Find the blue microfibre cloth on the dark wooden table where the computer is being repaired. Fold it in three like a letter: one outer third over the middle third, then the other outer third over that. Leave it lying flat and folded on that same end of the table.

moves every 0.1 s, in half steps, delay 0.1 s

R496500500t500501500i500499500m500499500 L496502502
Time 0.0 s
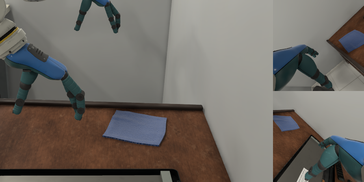C524 R465590430500600500600500504096t515488623i521606624m504606625e373560379 L476587560500600500400500497096t515512623i521394624m504394625e411572627

R507504510t500512501i500488501m500488500
R521508527500502500500t500512501i500486501
R541514548500506500500t500514501i500487500m500488500
R559520569500506500500t500512500i500488500m500488500
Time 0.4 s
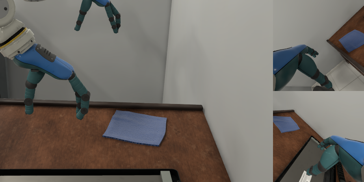C524 R469592433499600500600501502080t515499624i521593625m504595625e377561380 L476587560500600501400500497096t515512623i521394624m504394625e411572627

R570526581500506500500t500512500i500488500m500488500
R573526584500506500500t500512500i500488500m500488500 L499502503
R571524583500508500500t500511500i500488500m500488500
R570524581499508498500t500510500i500493500m500488500
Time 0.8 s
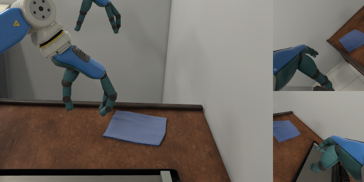C524 R483597449498600500600502497051t515514625i521578625m504581625e399571390 L476587560500600501400500497096t515512623i521394624m504394625e411572627

R570528581499506498500t500508500i500495500m500495500
R570530581500506500500t500503500i500497500m500495500
R571532580502508499500t500503500
R570534578502508499500t501506499i500495499m500496499
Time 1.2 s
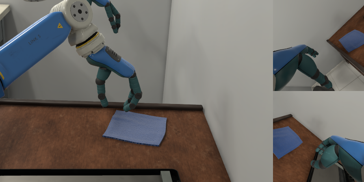C524 R498603466497600500600503492034t515522625i521571625m504572625e418577406 L476587560500600501400500497096t515512623i521394624m504394625e411572627

R568536577502506499500t500501500i500499500m500499500
R568538577500506500500
R569542575500508500500
R565548572502508499500i500501500
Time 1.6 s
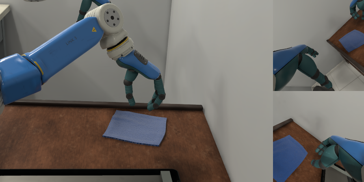C524 R513610482496600500599504487031t515524624i521569625m504570625e430579424 L476587560500600501400500497096t515512623i521394624m504394625e411572627

R559554566501506497500
R549556555501506497500
R534554539502506499500
R518548522502504499500
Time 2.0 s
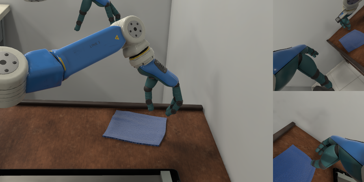C524 R526621496496600500598504483032t515523625i521570625m504570625e436580444 L476587560500600500400500497096t515512623i521394624m504394625e411572627

R505534506
R498516501
hold
hold
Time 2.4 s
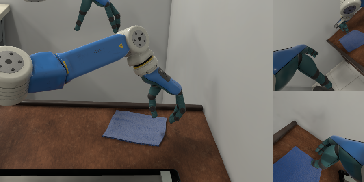C524 R528626498496600500598504482032t515523625i521570625m504570625e437581450 L476587560500600500400500497096t515512623i521394624m504394625e411572627

R497504499
R498516501
R498528501
R496534502
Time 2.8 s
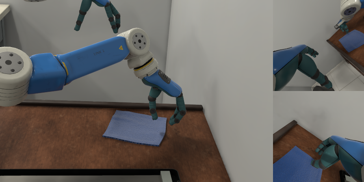C524 R528628498496600501598504481032t515523625i521570625m504570625e437582450 L476587560500600500400500497096t515512623i521394624m504394625e411572627

R495534503
R495530503
R496524500
R496518500
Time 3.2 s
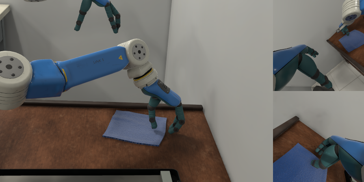C524 R528635498496600501598504481032t515523625i521570625m504570625e436585451 L476587560500600500400500497096t515512623i521394624m504394625e411572627

R496512500
R494508501t500501500
hold
hold
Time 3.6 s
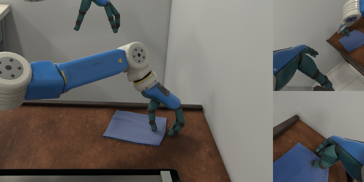C524 R528637498497600501598504481032t515523625i521570625m504570625e435586452 L476587560500600500400500497096t515512623i521394624m504394625e411572627

hold
Rt500506500i500495500m500495500
hold
Ri500495500m500495500
Rt500501500i500495500m500495500
Ri500495500m500495500
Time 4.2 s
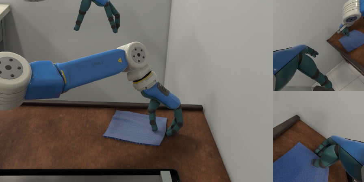C524 R528636498496600501598504482024t515526625i521565625m504565625e435586452 L476587560500600500400500497096t515512623i521394624m504394625e411572627

Ri500495500m500494500
Ri500495500m500494500
Ri500495500m500494500
Ri500495500m500494500
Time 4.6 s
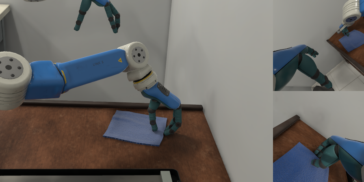C524 R528636498496600501598504481019t515525625i521559625m504558626e435586452 L476587560500600500400500497096t515512623i521394624m504394625e411572627

Ri500494500m500494500
Ri500494500m500494500
Ri500494499m500494499
Ri500494498
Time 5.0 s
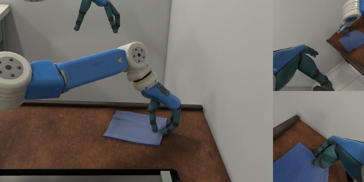C524 R528637498496600501598504481012t515525625i521553626m504551626e435586452 L476587560500600500400500497096t515512623i521394624m504394625e411572627

Rt501510498
Rt501516496i499494497m500498498
Rt502520495i499492497m500496498
hold
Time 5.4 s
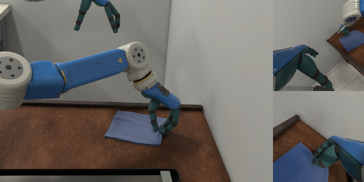C524 R528637498496600501598504481002t515530624i521547624m504547625e435586452 L476587560500600500400500497096t515512623i521394624m504394625e411572627

R496506497m501496498
Rt502517495i499491496m501495498
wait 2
R496494500499500498500
R493482499499500494500
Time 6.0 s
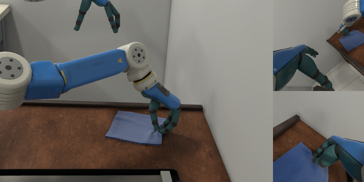C524 R528637498496600501598504482000t515531624i522547624m504546625e435586452 L476587560500600500400500497096t515512623i521394624m504394625e411572627

R486468503496500484500e500496487
R477462503494500476500e495500473
R469464505494500471500
R463472506495500469500
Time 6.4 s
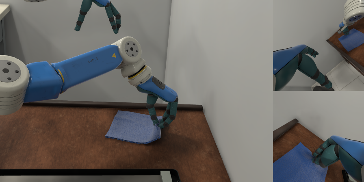C524 R526631498506600498598493481000t515532624i522547624m504546625e435586446 L476587560500600500400500497096t515512623i521394624m504394625e411572627

R459482508494498467500
R457492509494498467500
R457502509494500467500
R457510509492500468500t501517495
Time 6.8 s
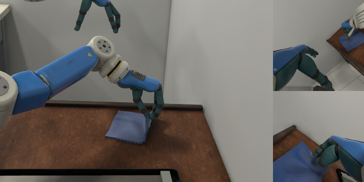C524 R520626499530595495594470483000t515532624i522547625m504546625e430591437 L476587560500600500400500497096t515512623i521394624m504394625e411572627

R463518508493500470500
R468524508495500469500e484528499
R473526505494500471500i497490496
R481522503494500476500
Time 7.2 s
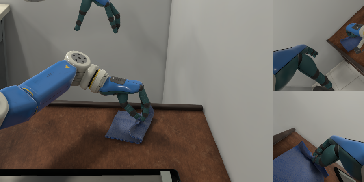C524 R513629501551586491584448485000t515533624i523548625m504547625e426598434 L476587560500600500400500497096t515512623i521394624m504394625e411572627

R488512504497500486500i498489495
Rt502517495i499489495
hold
R498502501
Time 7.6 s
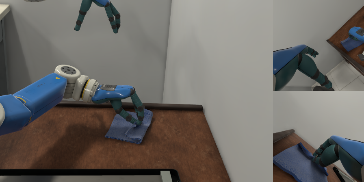C524 R511632501560579489578439486000t515533624i522548625m504547625e424601434 L476587560500600500400500497096t515512623i521394624m504394625e411572627

hold
Ri498488495
hold
hold
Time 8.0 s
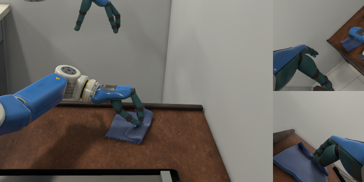C524 R511632501560579489578439486000t515533624i522548625m504547626e424601434 L476587560500600500400500497096t515512623i521394624m504394625e411572627

hold
Rt502518494
hold
hold
hold
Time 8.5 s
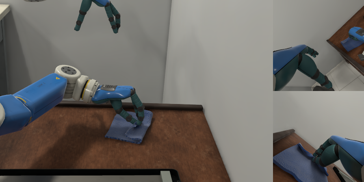C524 R511632501560579489578439486000t515533624i522548625m504547626e424601434 L476587560500600500400500497096t515512623i521394624m504394625e411572627

hold
hold
hold
hold
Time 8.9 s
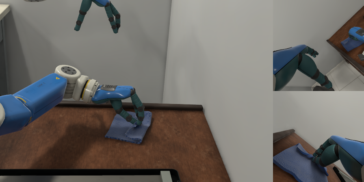C524 R511632501560579489578439486000t515533624i522548625m504547626e424601434 L476587560500600500400500497096t515512623i521394624m504394625e411572627

hold
hold
hold
hold
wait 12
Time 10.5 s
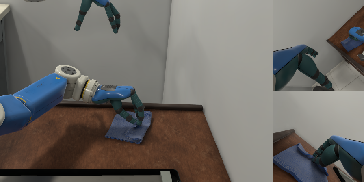C524 R511632501560579489578439486000t515533624i522547625m504547626e424601434 L476587560500600500400500497096t515512623i521394624m504394625e411572627

hold
hold
hold
hold
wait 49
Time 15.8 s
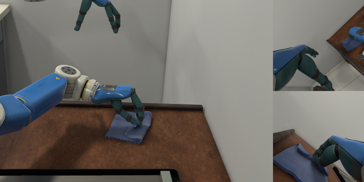C524 R511632501560579489578439486000t515533624i522547625m504547626e424601434 L476587560500600500400500497096t515512623i521394624m504394625e411572627

hold
hold
hold
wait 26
Re508492507
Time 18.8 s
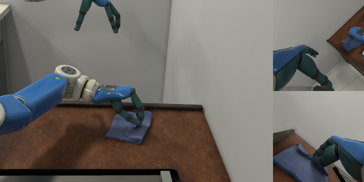C524 R511632501560579489578439486000t515533624i522547625m504547626e424601434 L476587560500600500400500497096t515512623i521394624m504394625e411572627

Re523466506
Re539438505
R498498501e545422508
Re541420514
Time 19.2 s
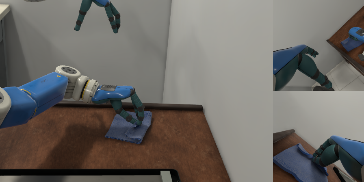C524 R511632501561579489578438486000t514533624i522547625m504547626e427594433 L476587560500600500400500497096t515512623i521394624m504394625e411572627

Re537424523
Re534426530
Re531428538
Re528428544
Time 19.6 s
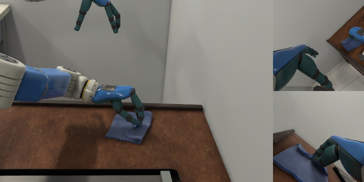C524 R511632501561579489577438486000t514533624i522547625m504547626e435577436 L476587560500600500400500497096t515512623i521394624m504394625e411572627

Re524430551
R496500502e520430555
Re516438560
Re511442564 Le507508492
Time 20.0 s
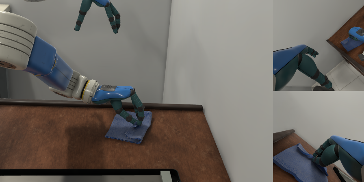C524 R511632501561579489577438486000t514533624i522547625m504547626e440561444 L476587560500600500400500497096t515512623i521394624m504394625e411572627

Re506444567
Rt502517495e502452573
R497498499t502509497i499499499m500503499e500472556
R496496500t501494500i500516502m499518501e500490534
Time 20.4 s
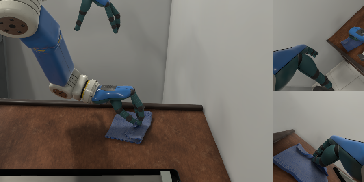C524 R511632501561579490577438486000t514533624i522548625m504547626e441547457 L476587560500600500400500497096t515512623i521394624m504394625e411572627

R494496501t501484500i501527501m500527500
R492496502t501481500i500528499m500521500
R488494502t500488500i499518499m500514499
R481492503m500507500
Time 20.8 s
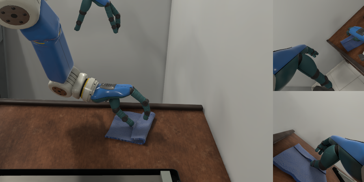C524 R510631501560579489578439486040t515518624i522574626m504572625e441543461 L476587560500600500400500497096t515512623i521394624m504394625e411572627

R476490506
R472488508500502500500
R479490507501514506500
R488492507503530514500e500508522
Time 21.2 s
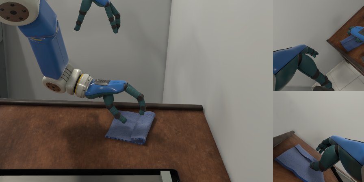C524 R506628502560579488578439485047t515516624i521578626m504577626e440541460 L476587560500600500400500497096t515512623i521394624m504394625e411572627

R492492506507546521500e501512531
R492490506510558524500e502522538
R490490507516562526500e503534532
R488494507517562525500e502540530
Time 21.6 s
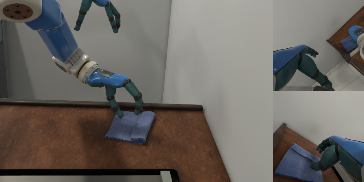C524 R504627503541588476575453454047t515516624i521578626m504577626e440542465 L476587560500600500400500497096t515512623i521394624m504394625e411572627

R488496502521562523500e502540533
R488498502522564520500
R488500502525562518500
R487502500526562516500
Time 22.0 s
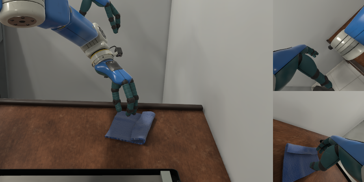C524 R501626504515596478552474419047t515516624i521578626m504577626e440547470 L476587560500600500400500497096t515512623i521394624m504394625e412572627

R487506498526560511500
R489510497526554507500
R491510496522546504500
R493508495517536502500
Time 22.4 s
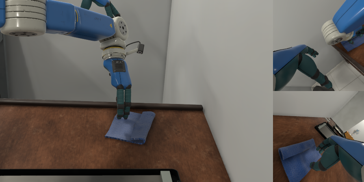C524 R499628505501600494515494401047t515516624i521578626m504577626e440554472 L476587560500600500400500497096t515512623i521394624m504394625e412572627

R494504497509520500500
hold
hold
R496500500500500500500
hold
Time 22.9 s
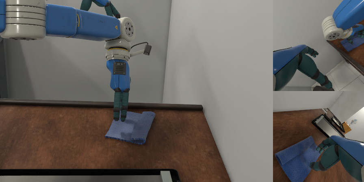C524 R499628504500600500502500400047t515516624i521578626m504577626e441556472 L476587560500600500400500497096t515512623i521394624m504394625e412572627

R496506497
R498516496
R499524498
R499526498
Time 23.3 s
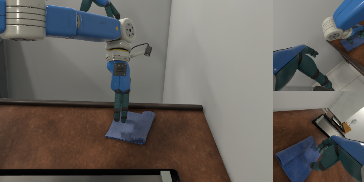C524 R499630504500600500502500400047t515516624i521578626m504577626e440557472 L476587560500600500400500497096t515512623i521394624m504394625e412572627

R496526497
R494524497
R495518498
R495512498
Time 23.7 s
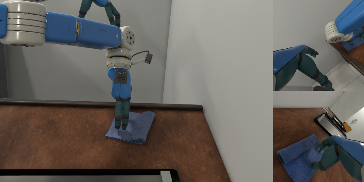C524 R500635504500600500502500400047t515516624i521578626m504577626e440561474 L476587560500600500400500497096t515512623i521394624m504394625e412572627

R494508497500492500500e495506516
R494506492500476500500e501494493
R494506485500458500500m500501500
R495506478500440500500
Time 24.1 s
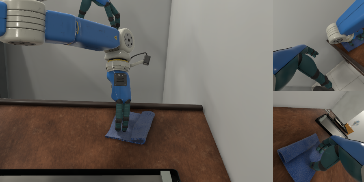C524 R500636504500600500509500400047t516516624i521578626m504577625e440559473 L476587561500600500400500497096t515512623i521394624m504394625e411572627

R495506473500424500500m500502500
R496506471500416500500t499501500
R498506470500412500500e496472423
R500506470501412502500
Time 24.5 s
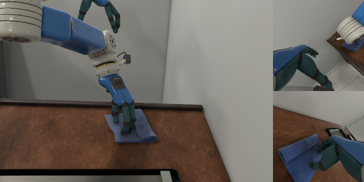C524 R499636499501600500557499418047t516515624i521578626m504577625e441552456 L476587561500600500400500497096t515512623i521394624m504394625e411572627

R504506473499410503500m501502501
R506506477498410501500t498501500e483494425
R507506478500410500500e482492435
R508506480500412500500i500500499e482498444
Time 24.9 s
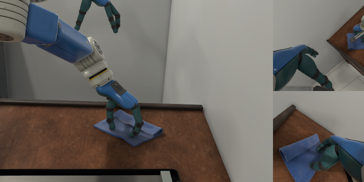C524 R501636494500600500595500468047t515516624i521578626m505578625e438545439 L476587560500600500400500497096t515512623i521394624m504394625e412572627

R508506485500412500500e484502456
R508508489501410502500m499501500e492496481
R504508491501420502500i501500500e500482509
R500508496501438502500i501500501e506490520
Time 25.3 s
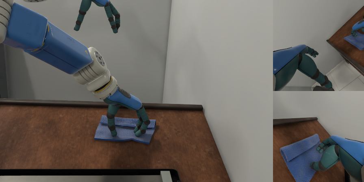C524 R503636491500600499596501530046t515516624i521578625m505577625e434542428 L476587560500600500400500497096t515512623i521394624m504394625e411572627

R502506499500454500500t499500500m500502501e507518510
R504506503501460497500t499499500
R504506503501460497500m500502501e499588469
R501506502500454500500e496620462
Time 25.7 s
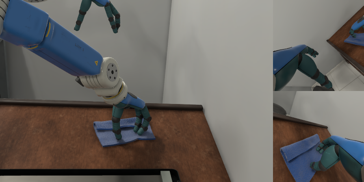C524 R505636491500600500578500563046t515516624i521577625m504577625e434541428 L476587560500600500400500497096t515512623i521394624m504394625e412572627

R500506500498444501500e492630477
R500506500500438500500t500500501i500501500e501626506
R499506503501426502500
R497506506501418502500
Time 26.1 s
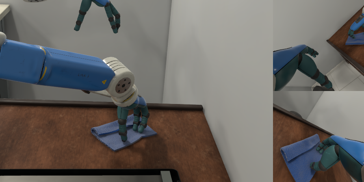C524 R506636491501600499550500587047t514516624i521577625m504578625e432561421 L476587560500600500400500497096t515512623i521394624m504394625e411572627

R492506511501418502500
R489506510500424500500t500500499
R489506508500440500500
R488504507500458500500
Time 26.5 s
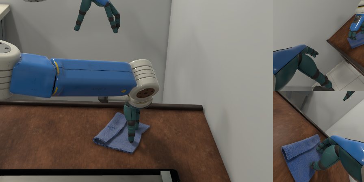C524 R507636492501600500496500600047t515516625i521578625m504578625e436571434 L476587560500600500400500497096t515512623i521394624m504394625e411572627

R486504503498476501500
R488504502498490501500
Rt499499500
hold
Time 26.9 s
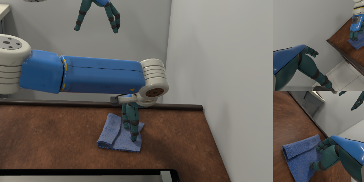C524 R506636492500600500476500597047t515516624i521578625m504578625e438572442 L476587560500600500400500497096t515512623i521394624m504394625e411572627

hold
R491500500
R491494500
R491482500
R491472500500504500500
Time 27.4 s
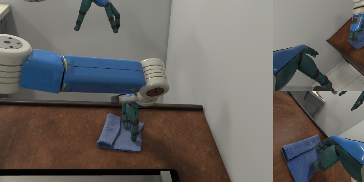C524 R506636492500600500476500597047t515516624i521578625m504578626e438572442 L476587560500600500400500497096t515512623i521394624m504394625e411572627

R492474502500520500500t501500500m500499500
R494482501499540498500
R496488500499558498500e488488452
R498486501499568498500
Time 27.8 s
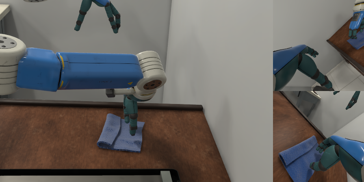C524 R506631493500600499490501599048t515515624i521578625m504578626e436569435 L476587560500600500400500497096t515512623i521394624m504394625e411572627

R498484501500572500500
R499486503500572500500
R501488502498572501500
R501486502498574501500
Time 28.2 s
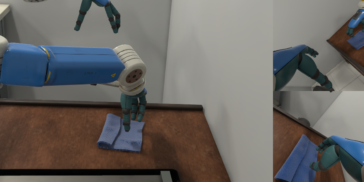C524 R506629492500600498539501592048t515515624i521578625m504578626e432562422 L476587560500600500400500497096t515512623i521394624m504394625e411572627

R503488501500574500500e509444518
R504490500501574502500
R509494500501574502500
R509498500500574500500
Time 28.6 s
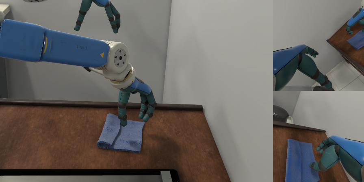C524 R508626492498600498580502559048t515515624i521578625m504578626e432548422 L476587560500600500400500497096t515512623i521394624m504394625e411572627

R509500500500570500500
R509502500500564500500
R506504499499556503500
R503504501498544501500
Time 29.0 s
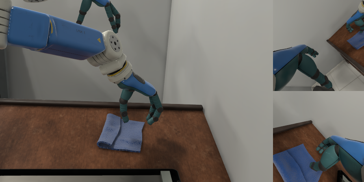C524 R511626492497600500599503513048t515515624i521578625m504578626e435546428 L476587560500600500400500497096t515512623i521394624m504394625e411572627

R500502500500526500500
hold
hold
hold
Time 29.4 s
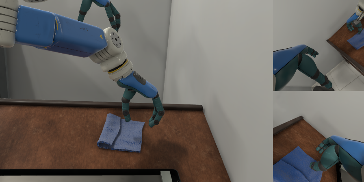C524 R512626491496600501600504493048t515515624i521578625m504578626e436546432 L476587560500600500400500497096t515512623i521394624m504394625e412572627

hold
hold
R493502504
hold
hold
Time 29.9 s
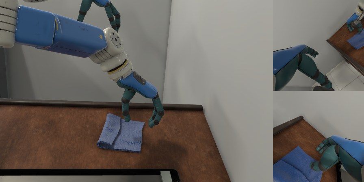C524 R511627491496600501600504493048t515515624i521578625m504578626e436546431 L476587560500600500400500497096t515512623i521394624m504394625e412572627

hold
R498516496t500505500i500495500m500494499e507512517
R499530494e510524519
R500536496500502500500i500495500m500494500
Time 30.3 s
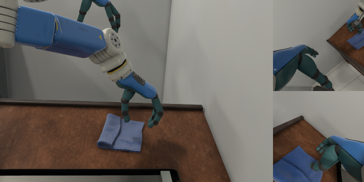C524 R511628491496600500600504493046t516516624i521577625m504577626e436546432 L476587560500600500400500497096t515512623i521394624m504394625e412572627

R498536501t500504500i500495500m500496500
R496532502i500497500m500498500
R496524500t499500500i500499500
R496518500t500504499i500497499m500498499
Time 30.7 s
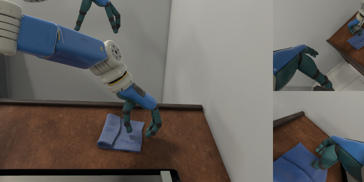C524 R512635491496600501600504492034t516522624i521570625m504570625e437551433 L476587560500600500400500497096t515512623i521394624m504394625e411572627

R496512502t500502500i500499500m500499500
R496510502t500505500i500497500m500499500
Rt501510498i499494499m500497499
Rt500501500i500501500m500501500
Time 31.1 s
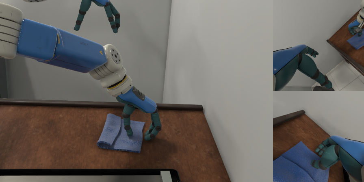C524 R512637491497600501600504492031t515523624i521569625m504569625e437552433 L476587560500600500400500497096t515512623i521394624m504394625e411572627

hold
Rt500496501i500505501
Ri500505501
Rt500496501
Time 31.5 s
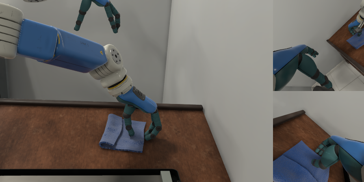C524 R512637491496600501600504492028t515526624i521568625m504570625e437552433 L476587560500600500400500497096t515512623i521394624m504394625e411572627

R496504500t500495501i500505501
R495494498
R497488499t500496501
R504488500i500499500
R505496502t500501500i500498500
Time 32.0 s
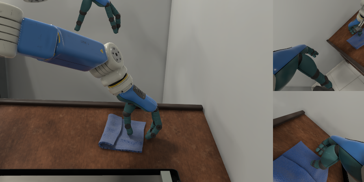C524 R512635490496600501600504492035t515521625i521573626m504570625e437551433 L476587560500600500400500497096t515512623i521394624m504394625e411572627

R501508502t500502500i500498500
R498516501
R496516500i500499500
R496512500t500501500
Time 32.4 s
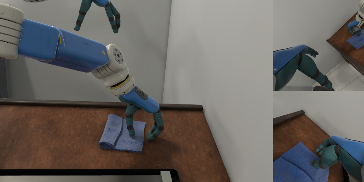C524 R513636490496600501600504492033t515522625i521570626m504570625e437552434 L476587560500600500400500497096t515512623i521394624m504394625e411572627

Rt500502499
R496512500
Ri500499499
hold
Rt500505500i500495500m500496500
Rt500504500i500496500
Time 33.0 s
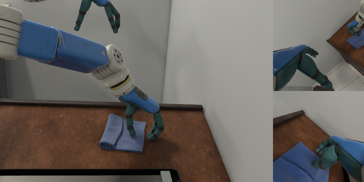C524 R513637491497600501600503492032t515523624i521570625m504570625e437553434 L476587560500600500400500497096t515512623i521394624m504394625e411572627

Rt500504500i500496500m500496500
Rt500504500i500495500m500496500
Rm500496500
Rt500505500i500495500m500496500
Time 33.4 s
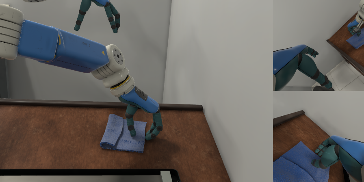C524 R513636491496600501600504492024t515526624i521565625m504564625e437553434 L476587560500600500400500497096t515512623i521394624m504394625e412572627

Rt501505500i500494500m500496500
Rt501503500m500496500
Rt501501500i500494500m500496500
Ri500494500m500496501
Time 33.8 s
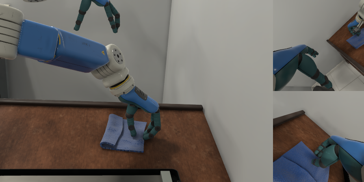C524 R513636491496600501600504492017t515527625i521559626m504559625e437553434 L476587560500600500400500497096t515512623i521394624m504394625e412572627

Ri500494500m500495501
Ri500494500m500495500
Ri500493499m500494499
Ri500493498m500494499
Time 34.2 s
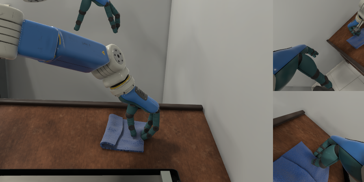C524 R513636491496600501600504492011t515527625i521552626m504554626e437553434 L476587560500600500400500497096t515512623i521394624m504394625e412572627

Rm500495500
Rt501504500i500499500m500500499
Rt501511498i500497499m500499499
Rt502517496i499493497m500497498
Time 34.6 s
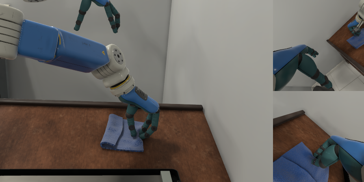C524 R513636491496600501600504492006t515527625i521548625m504549625e437553434 L476587560500600500400500497096t515512623i521394624m504394625e412572627

Rt502520494i499490495m500495498
hold
hold
Ri496492496
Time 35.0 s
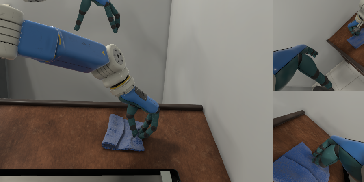C524 R513637491496600501600504492000t515532624i524545624m504547624e437553434 L476587560500600500400500497096t515512623i521394624m504394625e412572627

hold
R496502497499500498500
R494490497498500496500i499490496
R487474498497500490500e500490500
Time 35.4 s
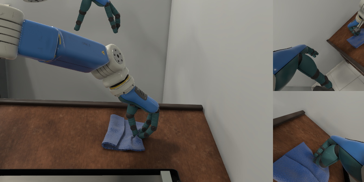C524 R513636491497600501600503492000t513532624i519547624m504547624e437553434 L476587560500600500400500497096t515512623i521394624m504394625e412572627

R478460500498500479500e495478491
R468458503497500472500
R459466504497500468500m501496498
R454474504497500468500
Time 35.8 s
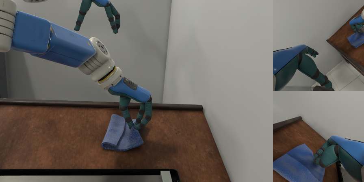C524 R509629491512599499599488492000t512532624i518547624m504547624e435547430 L476587560500600500400500497096t515512623i521394624m504394625e412572627

R450488504497500468500
R449498506497500468500
R447506507496500466500e504530503
R451514505496500466500m500496498
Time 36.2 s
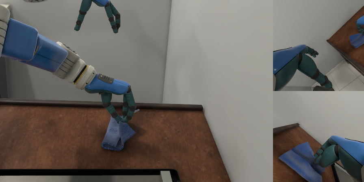C524 R500626491535593497593465493000t512532624i518547624m505547624e433549424 L476587560500600500400500497096t515512623i521394624m504394625e412572627

R455520505497498468500
R464522505498500470500
R474522502499500471500
R481516503498500479500
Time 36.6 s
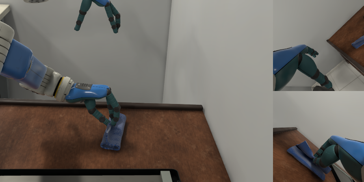C524 R493629492556583496583444494000t512532624i518547624m504547624e434556425 L476587560500600500400500497096t515512623i521394624m504394625e412573627

hold
R497504504
hold
hold
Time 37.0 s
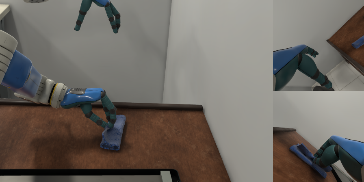C524 R492630492561579495579439494000t512532624i518547624m504547624e434561426 L476587560500600500400500497096t515512623i521394624m504394625e412573627

hold
hold
R498498501
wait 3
R498498501t504513497i502492497m500500499
R496496502t503500500i503508502m500514502
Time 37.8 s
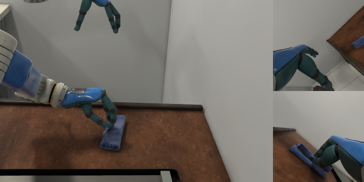C524 R492630492561579495579439494000t512532624i518547624m504547624e434561426 L476587560500600500400500497096t515512623i521394624m504394625e412573627

R495496503t502484501i503529502m500525502
R492496502t502478500i500533501m500528501
R488494502i500526499m500518499
R481492503i500514498m500513499
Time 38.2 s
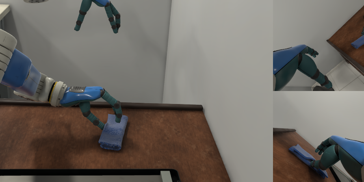C524 R491629492561579495579439494043t515516625i521574627m504574626e434560426 L476587560500600500400500497096t515512623i521394624m504394625e412573627

R473490505t500497500
R470486507
R465478507502500508500
R463468506502502517500e497468495 Le507502492
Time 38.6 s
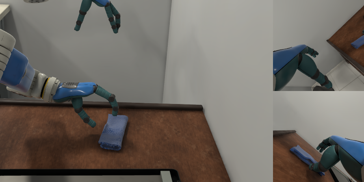C524 R486626493561579495579439494057t515511624i521583625m504583625e434560425 L476587560500600500400500497096t515512623i521394624m504394625e412573627

R459452508502504526500e495448491
R455436510503504532500
R457428509502504535500
R461424507502504535500
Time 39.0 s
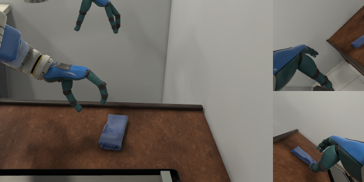C524 R477615494544590496589456491057t515511624i521583625m504583625e432550422 L476587560500600500400500497096t515512623i521394624m504394625e412573627

R467428506502504535500e482440487
R474432507503504532500e483444493
R482444505502504526500
R487456505501504520500
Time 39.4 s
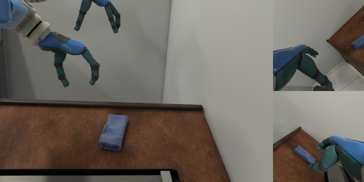C524 R471601495522598497597478488057t515511624i521583625m504583625e428537419 L476587560500600500400500497096t515512623i521394624m504394625e412572627

R492476502501502511500
R496492502
hold
hold
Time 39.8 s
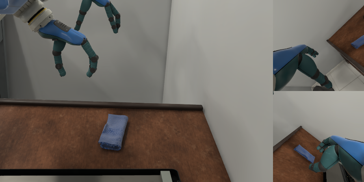C524 R469596495515599498598485486057t515511624i521583625m504583625e426532418 L476587560500600500400500497096t515512623i521394624m504394625e412572627

hold
hold
R496502502
hold
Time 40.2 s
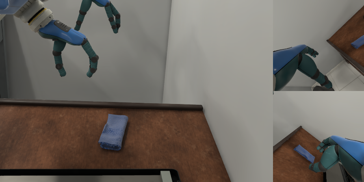C524 R470596495515599498598485486057t515511624i521583625m504583625e426532418 L476587560500600500400500497096t515512623i521394624m504394625e412572627

hold
hold
hold
hold
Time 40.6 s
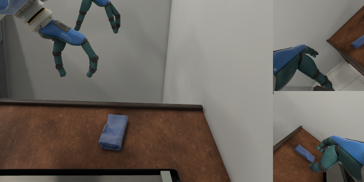C524 R469596495515599498598485486057t515511624i521583625m504583625e426533418 L476587560500600500400500497096t515512623i521394624m504394625e412572627

done
